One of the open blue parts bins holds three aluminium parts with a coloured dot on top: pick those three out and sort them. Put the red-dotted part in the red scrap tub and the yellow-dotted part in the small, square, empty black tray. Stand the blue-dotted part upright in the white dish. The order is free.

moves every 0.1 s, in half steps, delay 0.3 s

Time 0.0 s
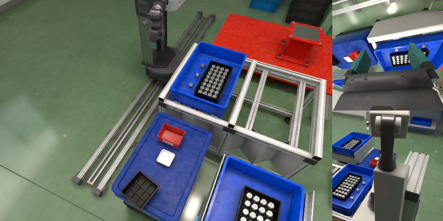C554 R483713541500600500544500590094e487664566

hold
R504500499500498500500
R507500497500494500495
R517500493500488500500
R525500491500482500495
R535500489500476500500
R541500488500470500494
R546500485500466500500
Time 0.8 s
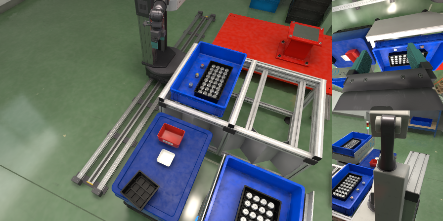C554 R486713540500600500539500592085e489664565

R547500481500464500495
R549500478500462500500
R549500480500460498494
R550500482500460498500
R550500482500462500494
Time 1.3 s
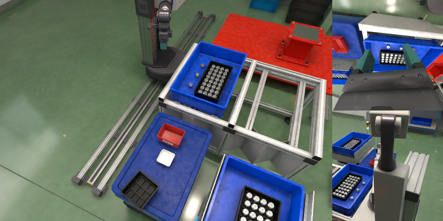C554 R496713537500600500512500599073e497664562

R552500482500462500500
R552500482500462500494
R552500482500462498500
R552500484500462498495
R550500486500462500500
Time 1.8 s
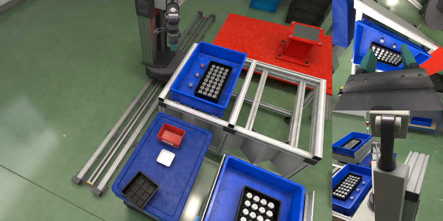C554 R509713532500600500477500597056e508664557

R550500484500460500500
R552500482500460500500
R554500482500462498500
R552500484500462498500
R550500484500462500500
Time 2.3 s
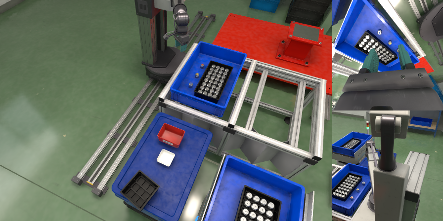C554 R522713528500600500445500584050e519664553

R550500484500462500500
R548500487500464500500
R542500488500468498500
R537500489500474498500
R525500491500480500500
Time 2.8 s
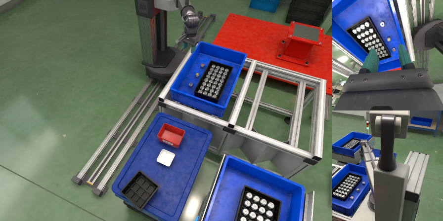C554 R535713524500600500421500561050e530664549

R517500495500486500500
R510500498
hold
hold
hold
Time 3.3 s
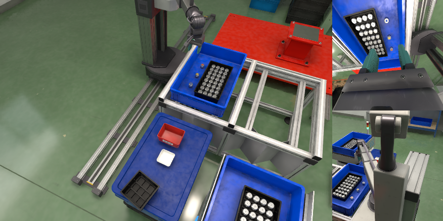C554 R543713522500600500411500545050e537664546

R500502500
R500508500
R500516500e500516500
R500526500e500524500
R500534500e500534500
R500540500e500540500
R500548500e500544500
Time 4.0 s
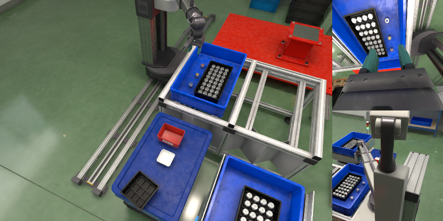C554 R543715522500600500411500545050e537665546

R500554500e500546500
R500560500e500548500
R500562500e500548500
R500560500e500548500
R500560500e500548500
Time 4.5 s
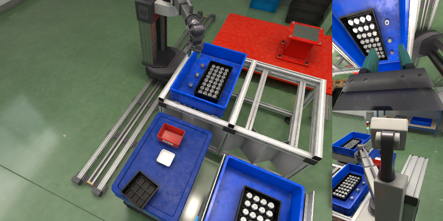C554 R543726522500600500411500545050e537675546

R500560500e500546500
R500560500e500548500
R500562500e500548500
R500562500e500546500
R500562500e500548500
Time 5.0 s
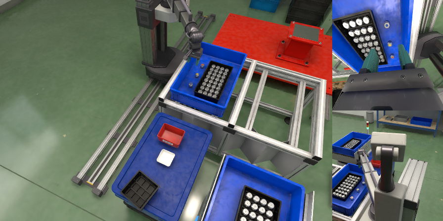C554 R543738522500600500411500545050e537688546

R500560500e500546500
R500560500e500548500
R500560500e500548500
R500560500e500548500
R500560500e500548500
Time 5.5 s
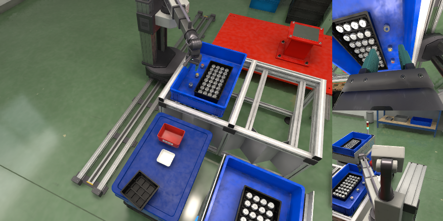C554 R543751522500600500411500545050e537700546

R500560500e500548500
R500562500e500546500
R500562500e500548500
R500560500e500548500
R500560500e500548500
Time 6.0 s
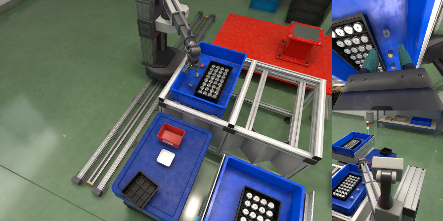C554 R543763522500600500411500545050e537713546

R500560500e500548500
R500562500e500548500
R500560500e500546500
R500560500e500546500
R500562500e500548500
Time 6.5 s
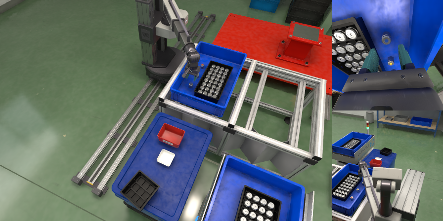C554 R543776522500600500411500545050e537725546

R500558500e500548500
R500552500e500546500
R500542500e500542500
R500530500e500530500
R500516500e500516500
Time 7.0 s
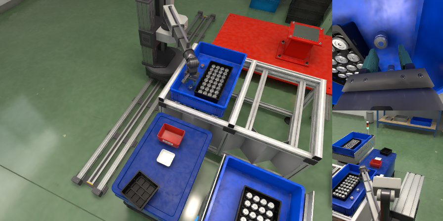C554 R543788522500600500411500545050e537738546

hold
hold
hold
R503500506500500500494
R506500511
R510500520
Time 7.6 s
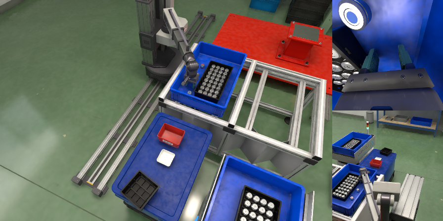C554 R543793522500600500411500545050e537744546

R516500530
R524500540
R529500547
R530500553
R532500559
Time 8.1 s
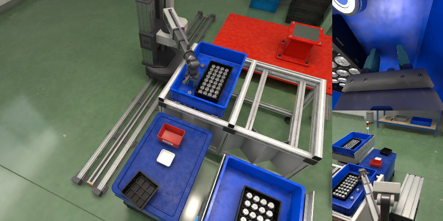C554 R545793527500600500411500545044e539744550

R533500557
R532500553
R528500541
R523500534
R517500523
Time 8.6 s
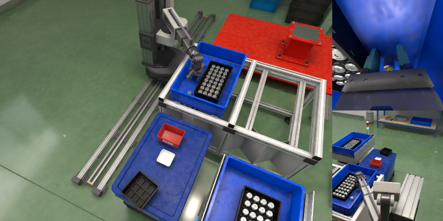C554 R553793541500600500411500545044e545744563

R509500517
R506500509
hold
R500500500
hold
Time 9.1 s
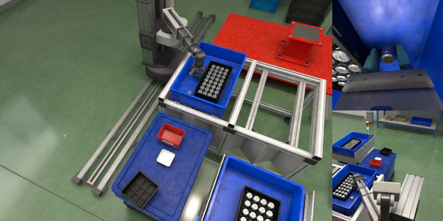C554 R558793548500600500411500545044e548744571

hold
R500500500500500500495
hold
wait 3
R500500500500498500495
hold
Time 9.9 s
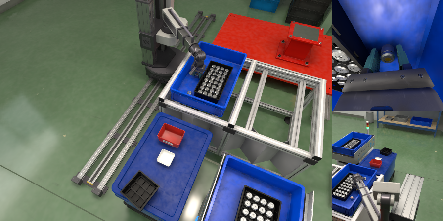C554 R558793548500600500411500545039e549744571

R500500500500500500495
hold
R500500500500500500495
hold
R500500500500500500495
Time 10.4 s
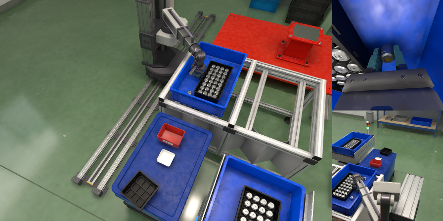C554 R558793548500600500410500544030e549744571

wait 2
R500496500
R500488500e500488502
R500472500e500474500
R500458500e500460500
R500446500e500452500
R500436500e500452500
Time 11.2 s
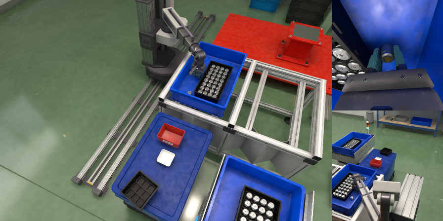C554 R558792548500600500410500544030e549744571

R500438500e500452500
R500440500e500454500
R500438500e500452500
R500438500e500452500
R500438500e500452500
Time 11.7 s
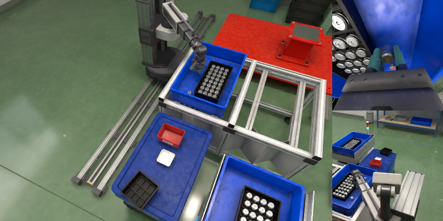C554 R558780548500600500410500544030e549732571

R500438500e500452500
R500440500e500454502
R500442500e500452502
R500448500e500452500
R500460500e500462500
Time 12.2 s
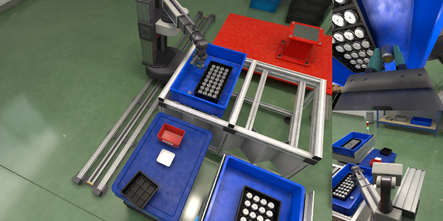C554 R558767548500600500410500544030e549720571

hold
hold
hold
B500499500
B500495500
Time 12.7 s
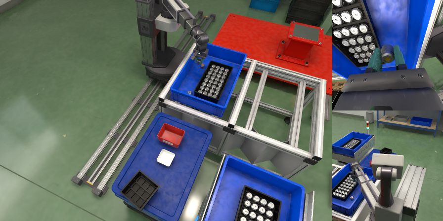C554 R558758548500600500410500544030e549709571

B500489500
B500482500
B500475500
B501469500
B501463499
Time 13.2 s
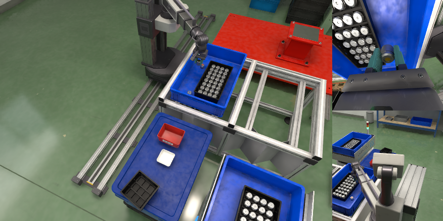C554 R556759545500600500410500544030e548710569

B500457499
B500452500
B501447500
B501443500
B500438499
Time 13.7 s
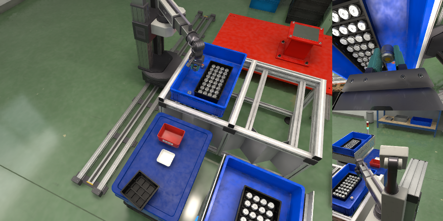C554 R548758528500600500410500545030e540710554

B500435499
B501432499
B501430500
B501427500
B501425499
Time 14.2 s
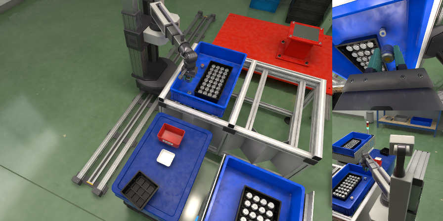C554 R534759500500600500411500545030e526710526

B501424499
B501425499
B501425500
B501425499
B502426499
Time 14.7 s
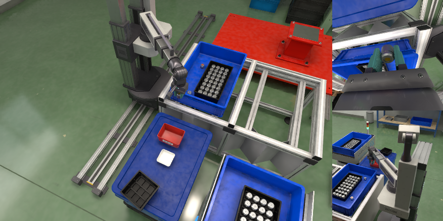C554 R517759465500600500411500545030e510710491

B502427499
B501429500
B501434500
B501438500
B501441499
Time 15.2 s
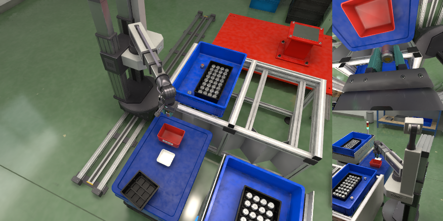C554 R500759429500600500411500545030e492710456

B501445499
B501450499
B501455500
B501460500
B500466500
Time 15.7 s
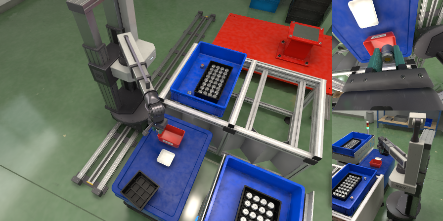C554 R486759401500600500411500545030e478710427

B500472500
B501479500
B501485500
B500492500
hold
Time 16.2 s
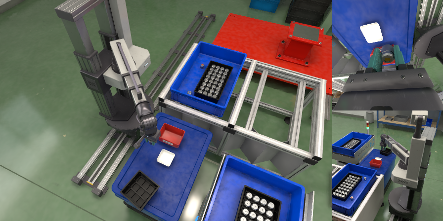C554 R478759384500600500411500545030e469710409

hold
R498500492
R495500485500502500500
R490500471500504500500
R488500460500504500500
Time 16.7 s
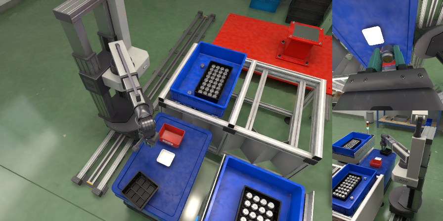C554 R477759382500600500411500545030e468710405

R485500444500506500500
R480500433500508500500
R479500427500508500500
R477500425498508500500
R476500423498508500500
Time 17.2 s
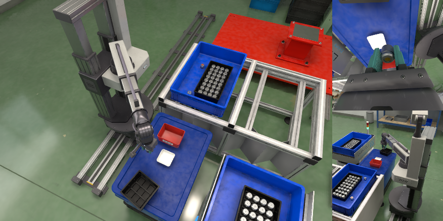C554 R474759372501600501413500549030e466710397

R476500421500508500500
R476500421500508500500
R476500421500508500500
R481500436498508500500
R491500463
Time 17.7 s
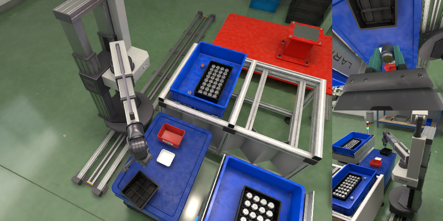C554 R468759352501600501416500555030e462710378

hold
hold
hold
hold
R497500495
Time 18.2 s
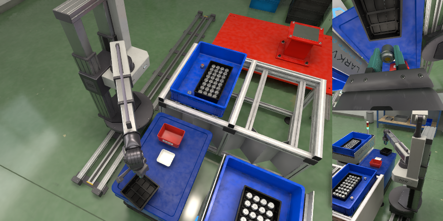C554 R465759342501600500419501558030e460710366

R495500487
R493500477500502500500
R496500482
hold
hold
hold
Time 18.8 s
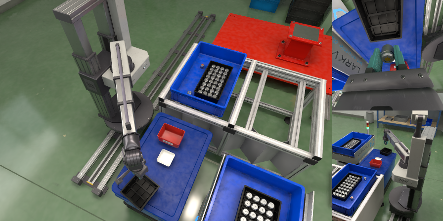C554 R464759339501600500419501559030e459710364

R500502500
R500512500e500512498
R500526500e500526498
R500540500e500540498
R500552500e500544498
R500562500e500548498
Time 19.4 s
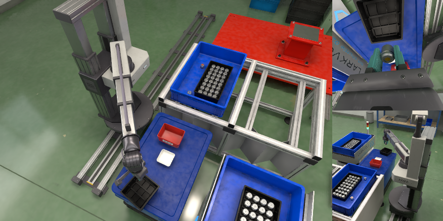C554 R464759338501600500419501559030e459710363

R500562500e500548498
R500560500e500548498
R500560500e500546498
R500558500e500548498
R500560500e500548498
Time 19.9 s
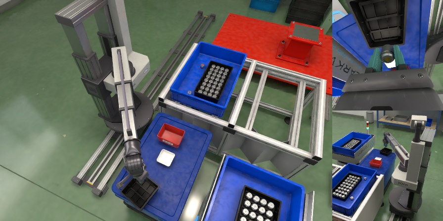C554 R464771338501600500419501559030e459722363

R500560500e500548498
R500560500e502548498
R500560500e502548498
R500558500e502546498
R500552500e500546498
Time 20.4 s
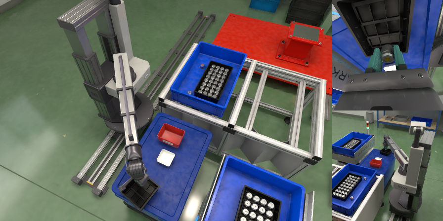C554 R464783338501600500419501559030e459734363

R500540500e500542498
R500524500e500524498
hold
hold
hold
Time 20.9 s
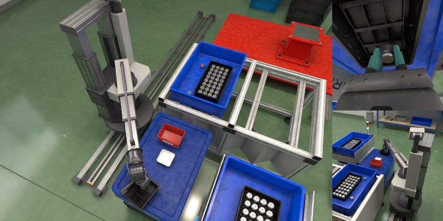C554 R464795338501600500419501559030e459746363

R499500494
R498500488
R496500482
R496500478
R493500475
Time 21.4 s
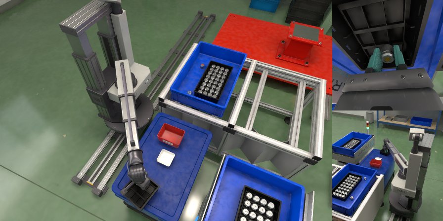C554 R464796337500600500419501559030e459747362

R493500475
R494500479
R495500485
hold
hold
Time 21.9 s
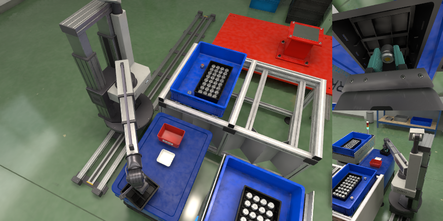C554 R463796332501600500419501559030e458747357

hold
R500504500
R500516500e500516498
R500530500e500530498
R500534500e500536498
R500526500e500526498
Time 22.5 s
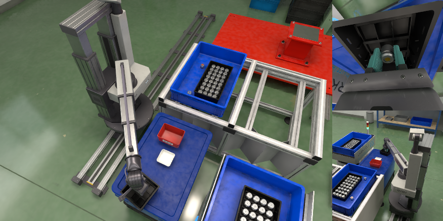C554 R462797330501600500419501559030e457747355

hold
hold
hold
R500500500500500500524
hold
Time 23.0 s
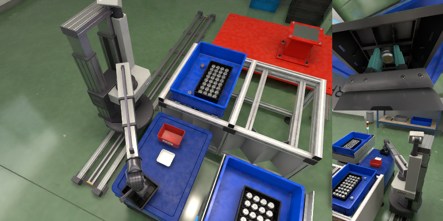C554 R462802330500600500419500559030e457753355

hold
hold
hold
hold
hold
hold
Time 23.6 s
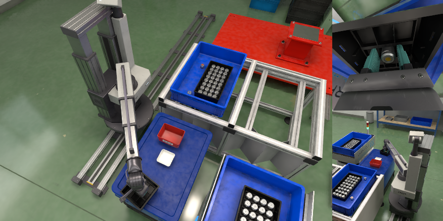C554 R462802330500600500419500559048e457753355

R500498500
R500490500e500490498
R500478500e500478498
R500464500e500464498
R500452500e500456498
R500440500e500452498
R500438500e500452498
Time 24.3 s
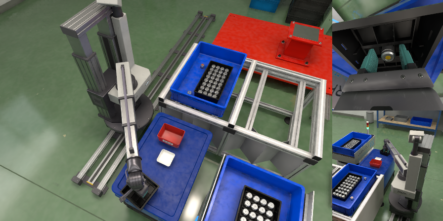C554 R462800330500600500419500559054e457751355

R500440500e500452498
R500440500e500454498
R500438500e500452498
R500440500e500454498
R500438500e500454498
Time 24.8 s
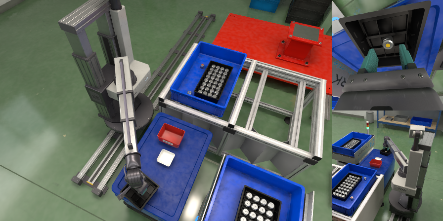C554 R462788330500600500419500559054e457739355

R500438500e500452498
R500440500e500452498
R500440500e500452498
R500440500e500452498
R500444500e500452498
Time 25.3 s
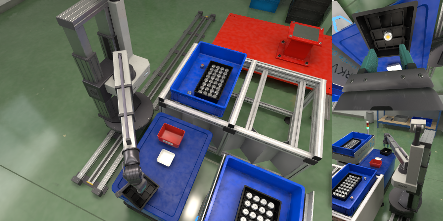C554 R462776330500600500419500559054e457727355

R500452500e500452498
R500466500e500466498
R500484500e500484498
hold
hold
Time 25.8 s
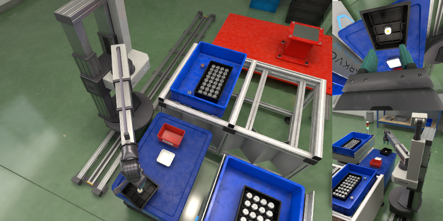C554 R462763330500600500419500559054e457714355

hold
R507500503
R523500512500496500500
R548500527500488500500
R576500544500480500500
R602500561500474500500
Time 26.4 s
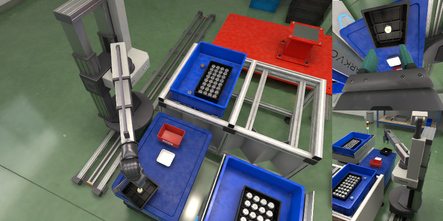C554 R463761331500600500419500559054e458712355

R622500580502468500500
R637500601502462500500
R649500623500456500500
R655500644500450500500
R656500667500446498500
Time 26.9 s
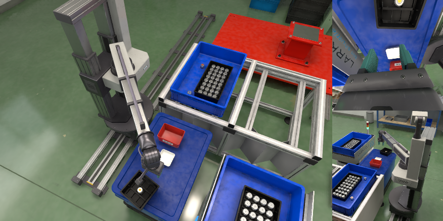C554 R486761346500600500408500540054e475712367

R649500684502442498500
R638500701502440498500
R624500714502438500500
R603500720502438500500
R583500722502436500500
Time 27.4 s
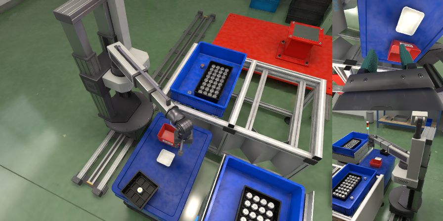C554 R524761386500600500400500495054e506712402

R561500720502438498500
R541500716502438498500
R522500702502442500500
R507500686502446500500
R493500669504450499500
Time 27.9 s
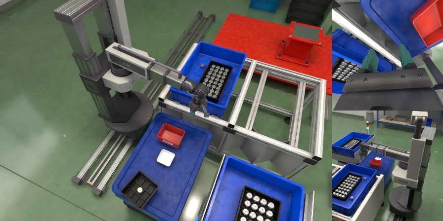C554 R545761441500600499417499444054e524712450

R483500648504454499500
R478500625502460500500
R478500604502466500500
R479500580502474500500
R483500558502480500500
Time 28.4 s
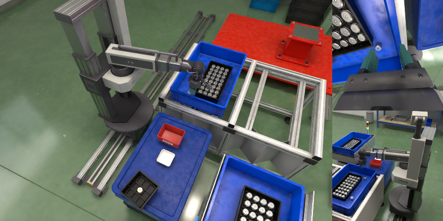C554 R545761485500600499449500414054e521712488

R487500537502488500500
R493500518502494502500
hold
hold
hold
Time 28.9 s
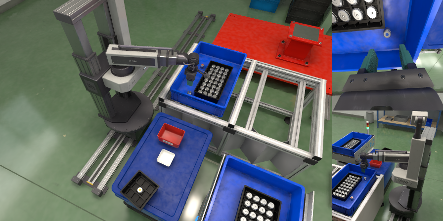C554 R540761501500600500466500406054e515712503

hold
R500502500
R500508500e500508500
R500522500e500522500
R502536500e500536500
R500550500e500544500
R500560500e498548500
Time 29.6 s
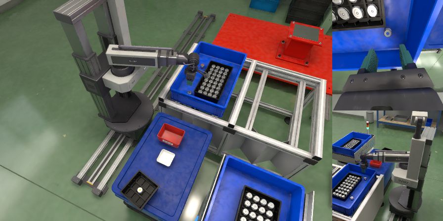C554 R540762501500600500467500406054e515713504

R500560500e498548500
R500560500e500548500
R500562500e498548500
R500562500e498548500
R500560500e500546500
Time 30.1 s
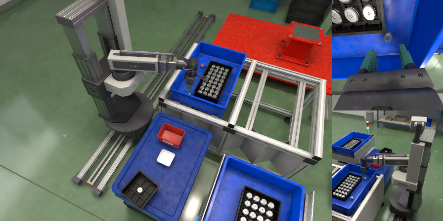C554 R540773501500600500467500406054e515724504

R500560500e498546500
R500560500e500548500
R500556500e500548500
R500548500e498548500
R500532500e500532500
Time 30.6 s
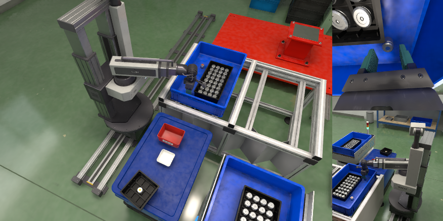C554 R540785501500600500467500406054e515736504

hold
hold
R500498500500500500495
hold
hold
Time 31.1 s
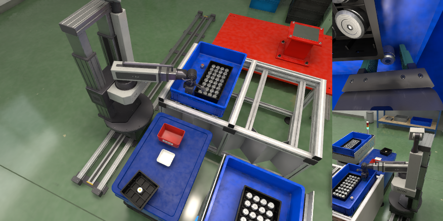C554 R540794501500600500467500406054e515745504

R500500500500500500495
R500500500500500500495
R500500500500500500495
R500500500500500500495
R500500500500500500495
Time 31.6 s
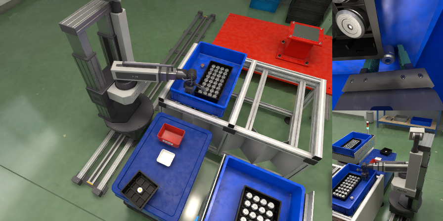C554 R540794501500600500467500406047e515745504

R500500500500500500495
R500500500500500500495
R500500500500500500495
R500500500500500500495
hold
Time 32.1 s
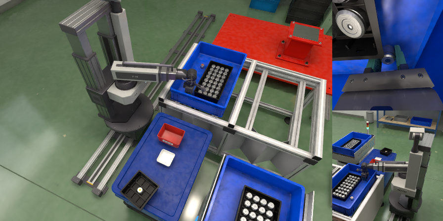C554 R540794501500600500467500406034e515745504

hold
R500500500500500500495
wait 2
R500498500
R500490500e500490500
R500476500e500476500
R500460500e500462500
R500446500e500454500
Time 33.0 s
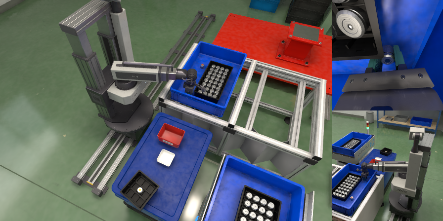C554 R540794501500600500467500406030e515745504

R500438500e500450500
R500438500e500452500
R500438500e498452500
R500440500e498452500
R500438500e498452500
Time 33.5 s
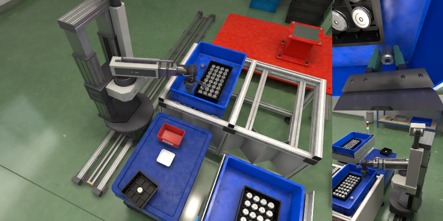C554 R540784501500600500467500406030e515736504

R500440500e498452500
R500438500e498452500
R500440500e498452500
R500440500e498454500
R500446500e498452500
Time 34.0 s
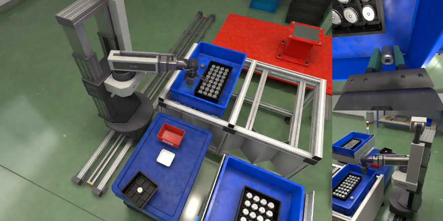C554 R540771501500600500467500406030e515723504

R500458500e498458500
R500476500e498476500
hold
hold
hold
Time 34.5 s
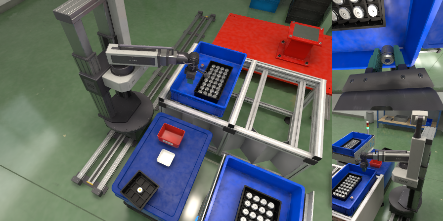C554 R540759501500600500467500406030e515711504

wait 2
R502500491500504500500
R505500475500510500500
R508500449500520500500
R509500425500530500500
R511500400500540500500
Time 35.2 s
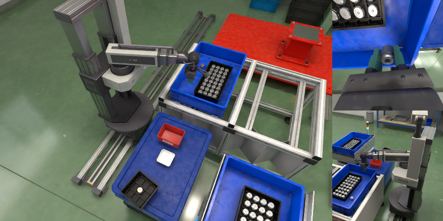C554 R540759501500600500466500406030e515710503

R506500378498548500500
R500500355498556500500
R488500337498562500500
R474500322498566500500
R459500315496568501500
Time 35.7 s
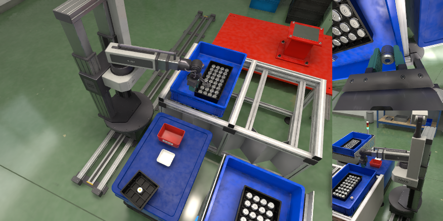C554 R543759480500600501441501419030e519710486

R441500308496572501500
R425500311498572500500
R413500320498570500500
R400500328498568500500
R396500347496562503500
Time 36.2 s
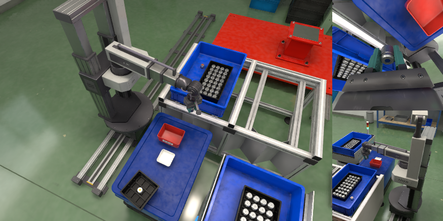C554 R535759436500600501406501465030e515710450

R395500364498558502500
R404500389498548502500
R415500411498540502500
R432500434498530502500
R455500458498520500500
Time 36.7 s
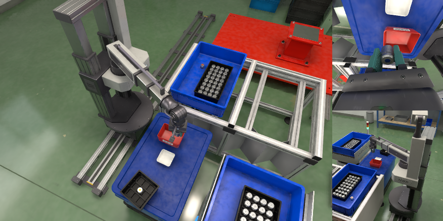C554 R512759395501600501402501521030e497710415

R478500480498510500500
hold
hold
hold
R500502500
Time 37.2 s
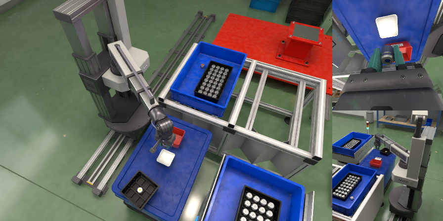C554 R497759380501600500410501543030e485710402

R500510500e500510498
R500524500e500524498
R500538500e500538500
R500548500e500546500
R500556500e500548500
R500560500e500548500
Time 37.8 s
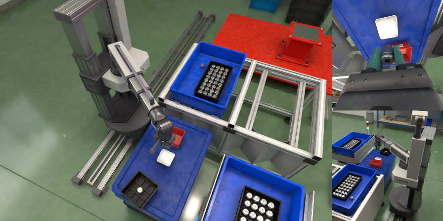C554 R497761380500600500410501543030e485712402

R500560500e500548500
R500558500e500546500
R500560500e500548500
R500560500e500548500
R500560500e500546500
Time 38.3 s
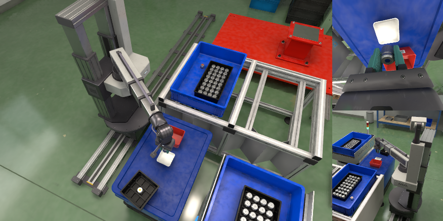C554 R497774380500600500410500543030e485725402

R500560500e500548500
R500560500e500548500
R500560500e500548500
R500558500e500546500
R500560500e500546500
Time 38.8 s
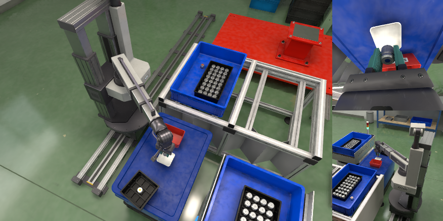C554 R497786380500600500410500543030e485737402

R500558500e500548500
R500550500e500548500
R500538500e500538500
Re500520500
hold
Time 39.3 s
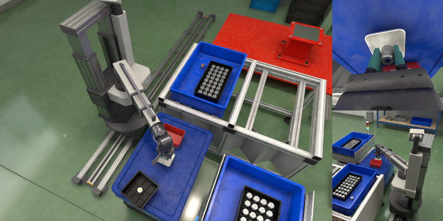C554 R497799380500600500410500543030e485750402

R500500500500500500504
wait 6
R500502500500500500520
hold
hold
hold
hold
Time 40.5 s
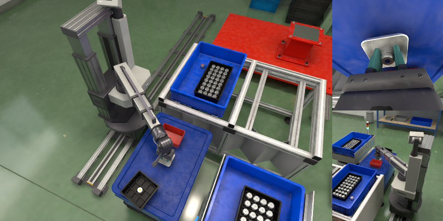C554 R497803380500600500410501543030e485754402

hold
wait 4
R500498500
R500492500e502492498
R500480500e502480498
R500466500e502466498
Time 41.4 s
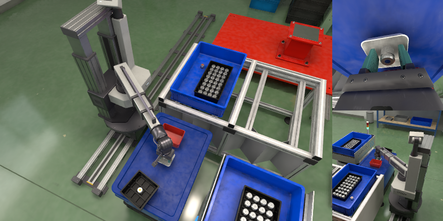C554 R497803380500600500410501543050e485755402

R500454500e502456498
R500444500e502452498
R500438500e502452498
R500438500e502452498
R500440500e502452498
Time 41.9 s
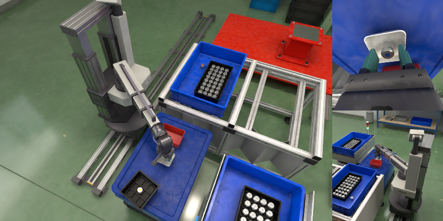C554 R497797380500600500410501543050e485748402

R500438500e502452498
R500440500e502452498
R500438500e502452498
R500438500e502452498
R500438500e502452498
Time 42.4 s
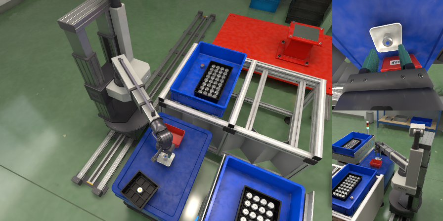C554 R497785380500600500410501543050e485736402

R500440500e502454498
R500440500e502454498
R500440500e502452498
R500446500e502454498
R500456500e502456498
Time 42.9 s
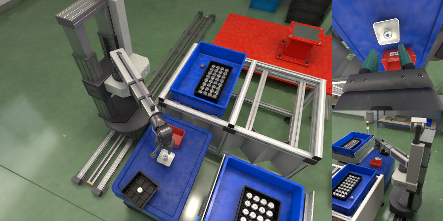C554 R497772380500600500410501543050e485723402

R500470500e502470498
hold
hold
hold
hold
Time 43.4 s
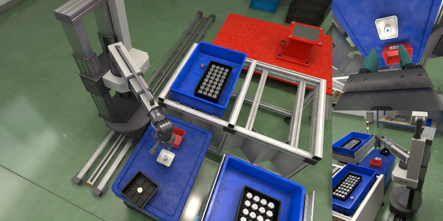C554 R497761380500600500410501543050e485712402

hold
R504500501
R516500507500498500500
R532500516500492500500
R552500526500488500500
R571500539500484500500
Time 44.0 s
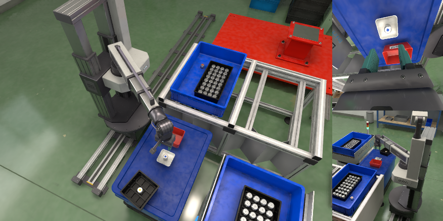C554 R497761380500600500410501543050e485712402

R590500553500480500500
R604500569502474500500
R617500583502472500500
R628500601500468500500
R634500618500464498500
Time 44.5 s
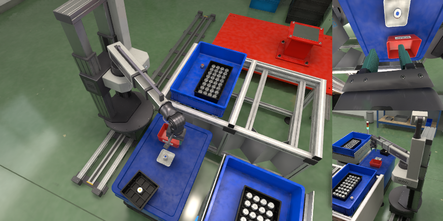C554 R514761389500600500405500531050e498712409

R635500636502462498500
R635500654502460498500
R630500672502458500500
R624500689502456500500
R615500705502454500500
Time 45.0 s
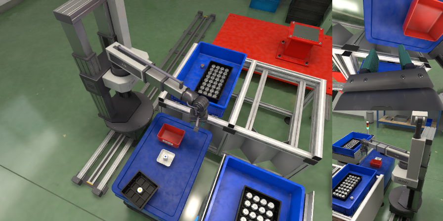C554 R546761419500600500400500501050e524712431

R598500715502454498500
R581500722502454498500
R564500728502454498500
R546500729502454500500
R528500723502456500500
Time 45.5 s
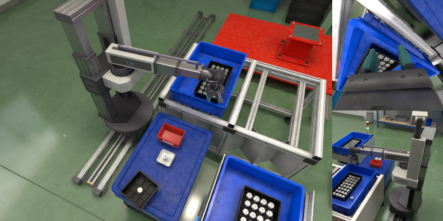C554 R574761468500600500407500463050e549712471

R513500716502458500500
R498500704502460500500
R485500691502464500500
R477500672504468499500
R472500655504470499500
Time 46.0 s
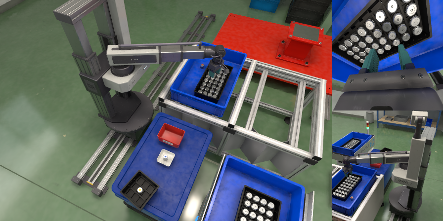C554 R582761524500600499428499431050e557712518

R469500631502474500500
R469500610502478500500
R473500587502482500500
R480500563502488502500
R486500540500492502500
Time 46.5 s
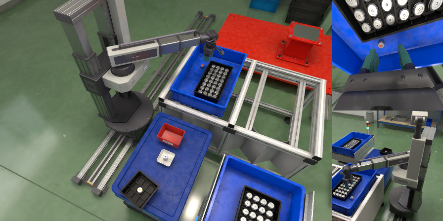C554 R575761563500600500448500414050e552712553

R494500520
R497500507
R500500500502500500500
hold
hold
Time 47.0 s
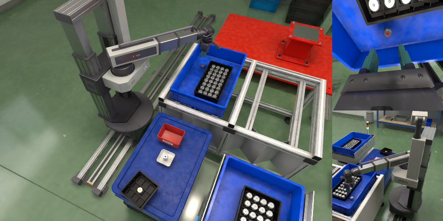C554 R571761575500600500456500410050e548712566

R500502500
R500510500e500510500
R500522500e500522500
R500536500e500536500
R500550500e500544500
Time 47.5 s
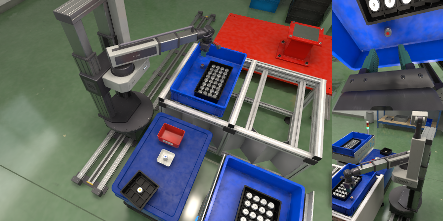C554 R571761575500600501456500410050e548712565

R500562500e500548500
R500562500e500548502
R500562500e500548502
R500562500e500548502
R500562500e500548500
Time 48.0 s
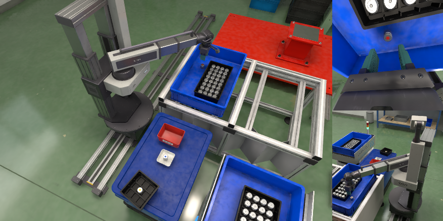C554 R571771575500600501456500410050e548721565

R500560500e500548500
R500560500e500546500
R500560500e500548500
R500556500e500548500
R500546500e500546502
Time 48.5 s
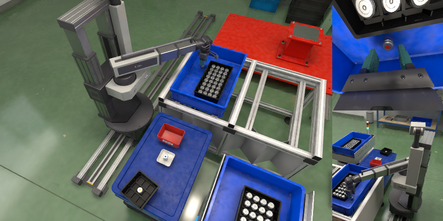C554 R571784575500600501456500410050e548734565

R500528500e500528502
hold
hold
hold
hold
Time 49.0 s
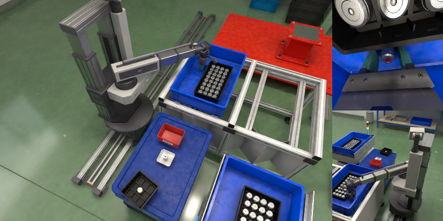C554 R571794575500600500456500410050e548745565

R500500500500500500495
hold
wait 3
R500500500500500500495
hold
R500500500500500500495
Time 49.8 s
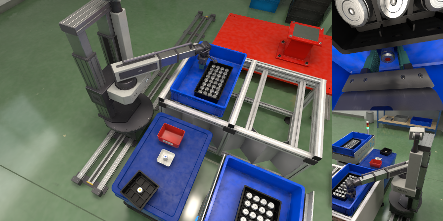C554 R571794575500600500456500410045e548745565

hold
R500500500500500500495
hold
R500500500500500500495
hold
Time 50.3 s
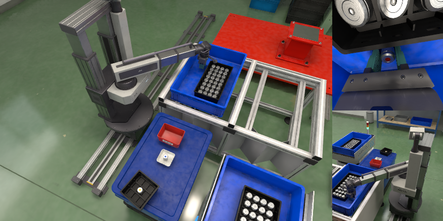C554 R571794575500600500456500410031e548745565

R500500500500500500495
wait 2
R500498500
R500492500e500492500
R500478500e500480500
R500464500e500464500
R500450500e500456500
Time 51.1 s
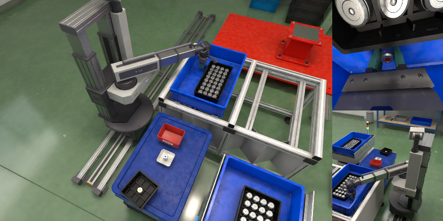C554 R571793575500600500456500410030e548745565

R500440500e500452500
R500438500e500452500
R500440500e500452500
R500438500e500452500
R500438500e500454500
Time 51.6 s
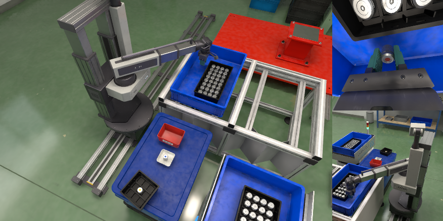C554 R571784575500600500456500410030e548736565

R500438500e500454500
R500440500e500454500
R500440500e500452500
R500440500e500454500
R500444500e500452500
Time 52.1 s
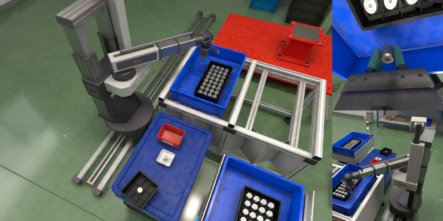C554 R571771575500600500456500410030e548723565

R500454500e500454500
R500472500e500472500
hold
hold
hold
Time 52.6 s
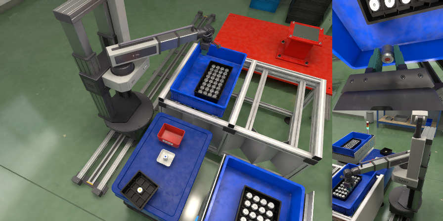C554 R571759575500600500456500410030e548711565

R501500494500502500500
R506500478500504500500
R511500453500510500500
R514500426500516500500
R516500399500522500500
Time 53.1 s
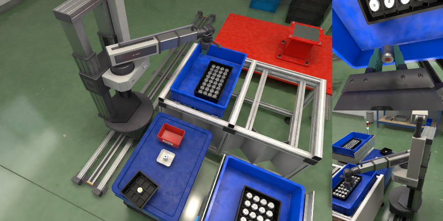C554 R571759574500600500455500411030e548710565

R516500376500528500500
R513500353498532500500
R505500332498536500500
R496500315498540500500
R483500304498544498500
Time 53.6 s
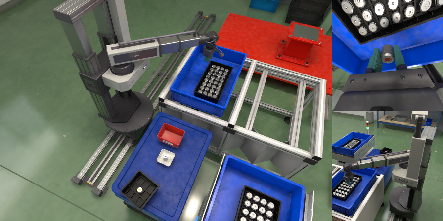C554 R575759551500600501440501420030e551710548

R467500296498548498500
R450500294498550500500
R434500293498550500500
R418500296498552500500
R404500305498552500500
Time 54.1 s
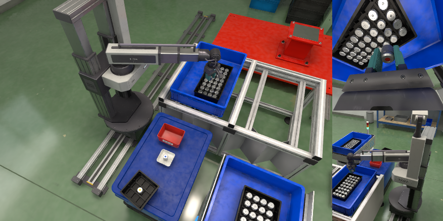C554 R572759503501600501415501448030e548710508

R392500318496552503500
R383500334496550503500
R378500351498548502500
R378500369498544500500
R380500388498542502500
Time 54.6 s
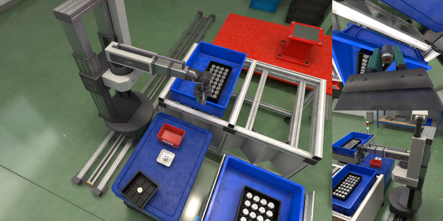C554 R550759454501600501400501490030e529710468

R388500408496538503500
R397500425498534502500
R411500440498528502500
R428500455498522502500
R447500468498516500500
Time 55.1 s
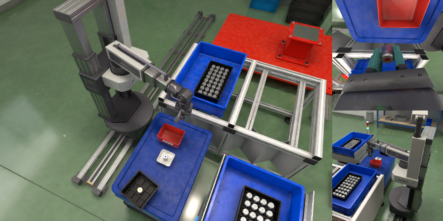C554 R521759425501600500404501527030e504710443

R463500479498512500500
R482500489
hold
hold
hold
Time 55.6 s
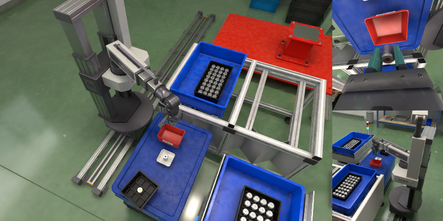C554 R506759415501600500409501542030e490710435

R500502502
R500510500e500512500
R500524500e500524498
R500538500e500538498
R500548500e500544500
R500558500e500548498
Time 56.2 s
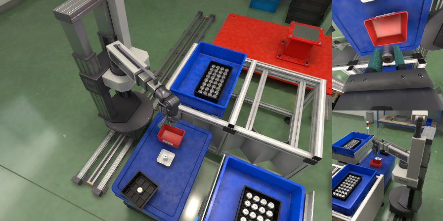C554 R506760415500600499409501542030e490710435

R500560500e500548498
R500560500e500548498
R500560500e500548498
R500562500e500548498
R500560500e500548500
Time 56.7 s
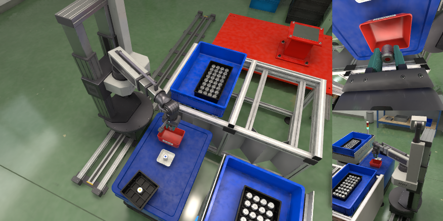C554 R506772415500600500409501542030e490721435

R500562500e500548500
R500560500e500548500
R500560500e500548500
R500562500e500548500
R500562500e500548500
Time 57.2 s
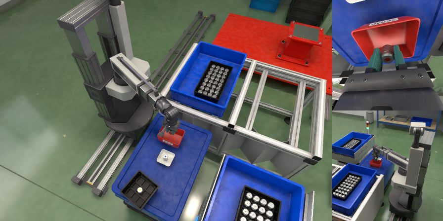C554 R506784415500600500409501542030e490734435

R500560500e500548500
R500556500e500548500
R500548500e500546500
R500536500e500536500
hold
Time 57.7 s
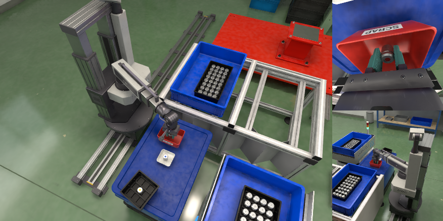C554 R506797415500600500409501542030e490747435

R500502500500500500504
hold
hold
hold
hold
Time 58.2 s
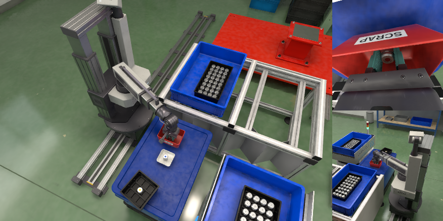C554 R506803415500600499409501542030e490754435

hold
R500502500502500500540
R500502500502500500540
R500500500500500500540
R500500500500500500540
R500500500500500500540
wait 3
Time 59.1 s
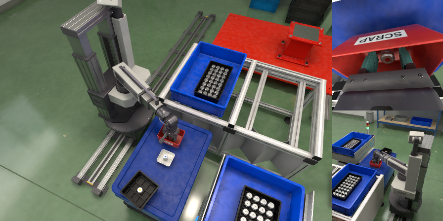C554 R505803415501600500409500542057e490754435

hold
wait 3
R500498500
R500492500e500492502
R500482500e500482502
R500470500e500470502
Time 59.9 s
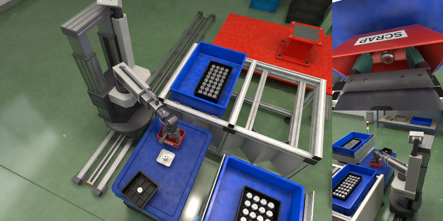C554 R505803415500600500409500542083e490754435

R500460500e500460502
R500450500e500456502
R500440500e500452502
R500438500e500452502
R500442500e500454502
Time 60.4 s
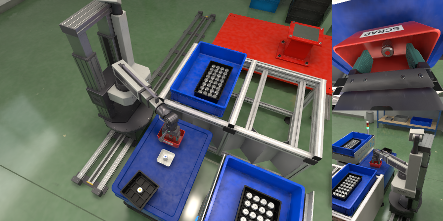C554 R506796415500600500409500542083e490748435

R500438500e500452502
R500440500e500454502
R500438500e500454502
R500438500e500454502
R500438500e500452502
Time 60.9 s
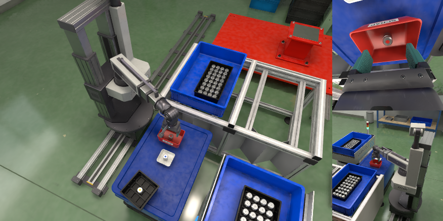C554 R506783415500600500409500542083e490736435

R500440500e500452500
R500440500e500454500
R500440500e500452500
R500438500e500452502
R500440500e500454502
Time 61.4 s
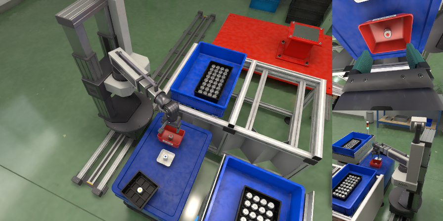C554 R506771415500600500409500542083e490723435

R500438500e500454502
R500440500e500452500
R500440500e500452500
R500444500e500452500
R500452500e500452500
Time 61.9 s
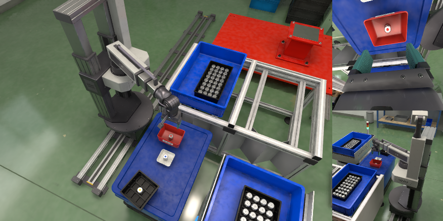C554 R506759415500600500409500542083e490711435

R500464500e500464500
R500482500e500482500
hold
hold
hold
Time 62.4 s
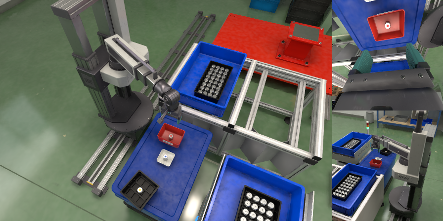C554 R506748415500600500409500542083e490699435

hold
hold
hold
hold
hold
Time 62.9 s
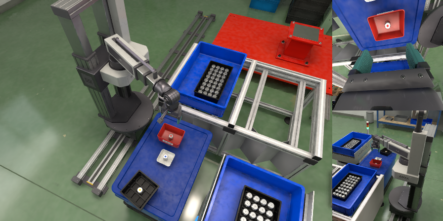C554 R506748415500600500409500542083e490699435

hold
hold
hold
hold
hold
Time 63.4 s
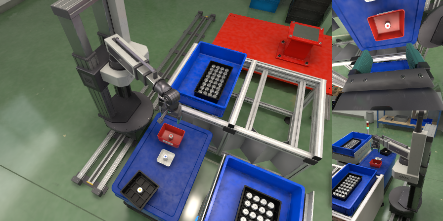C554 R506748415500600500409500542083e490699435

done
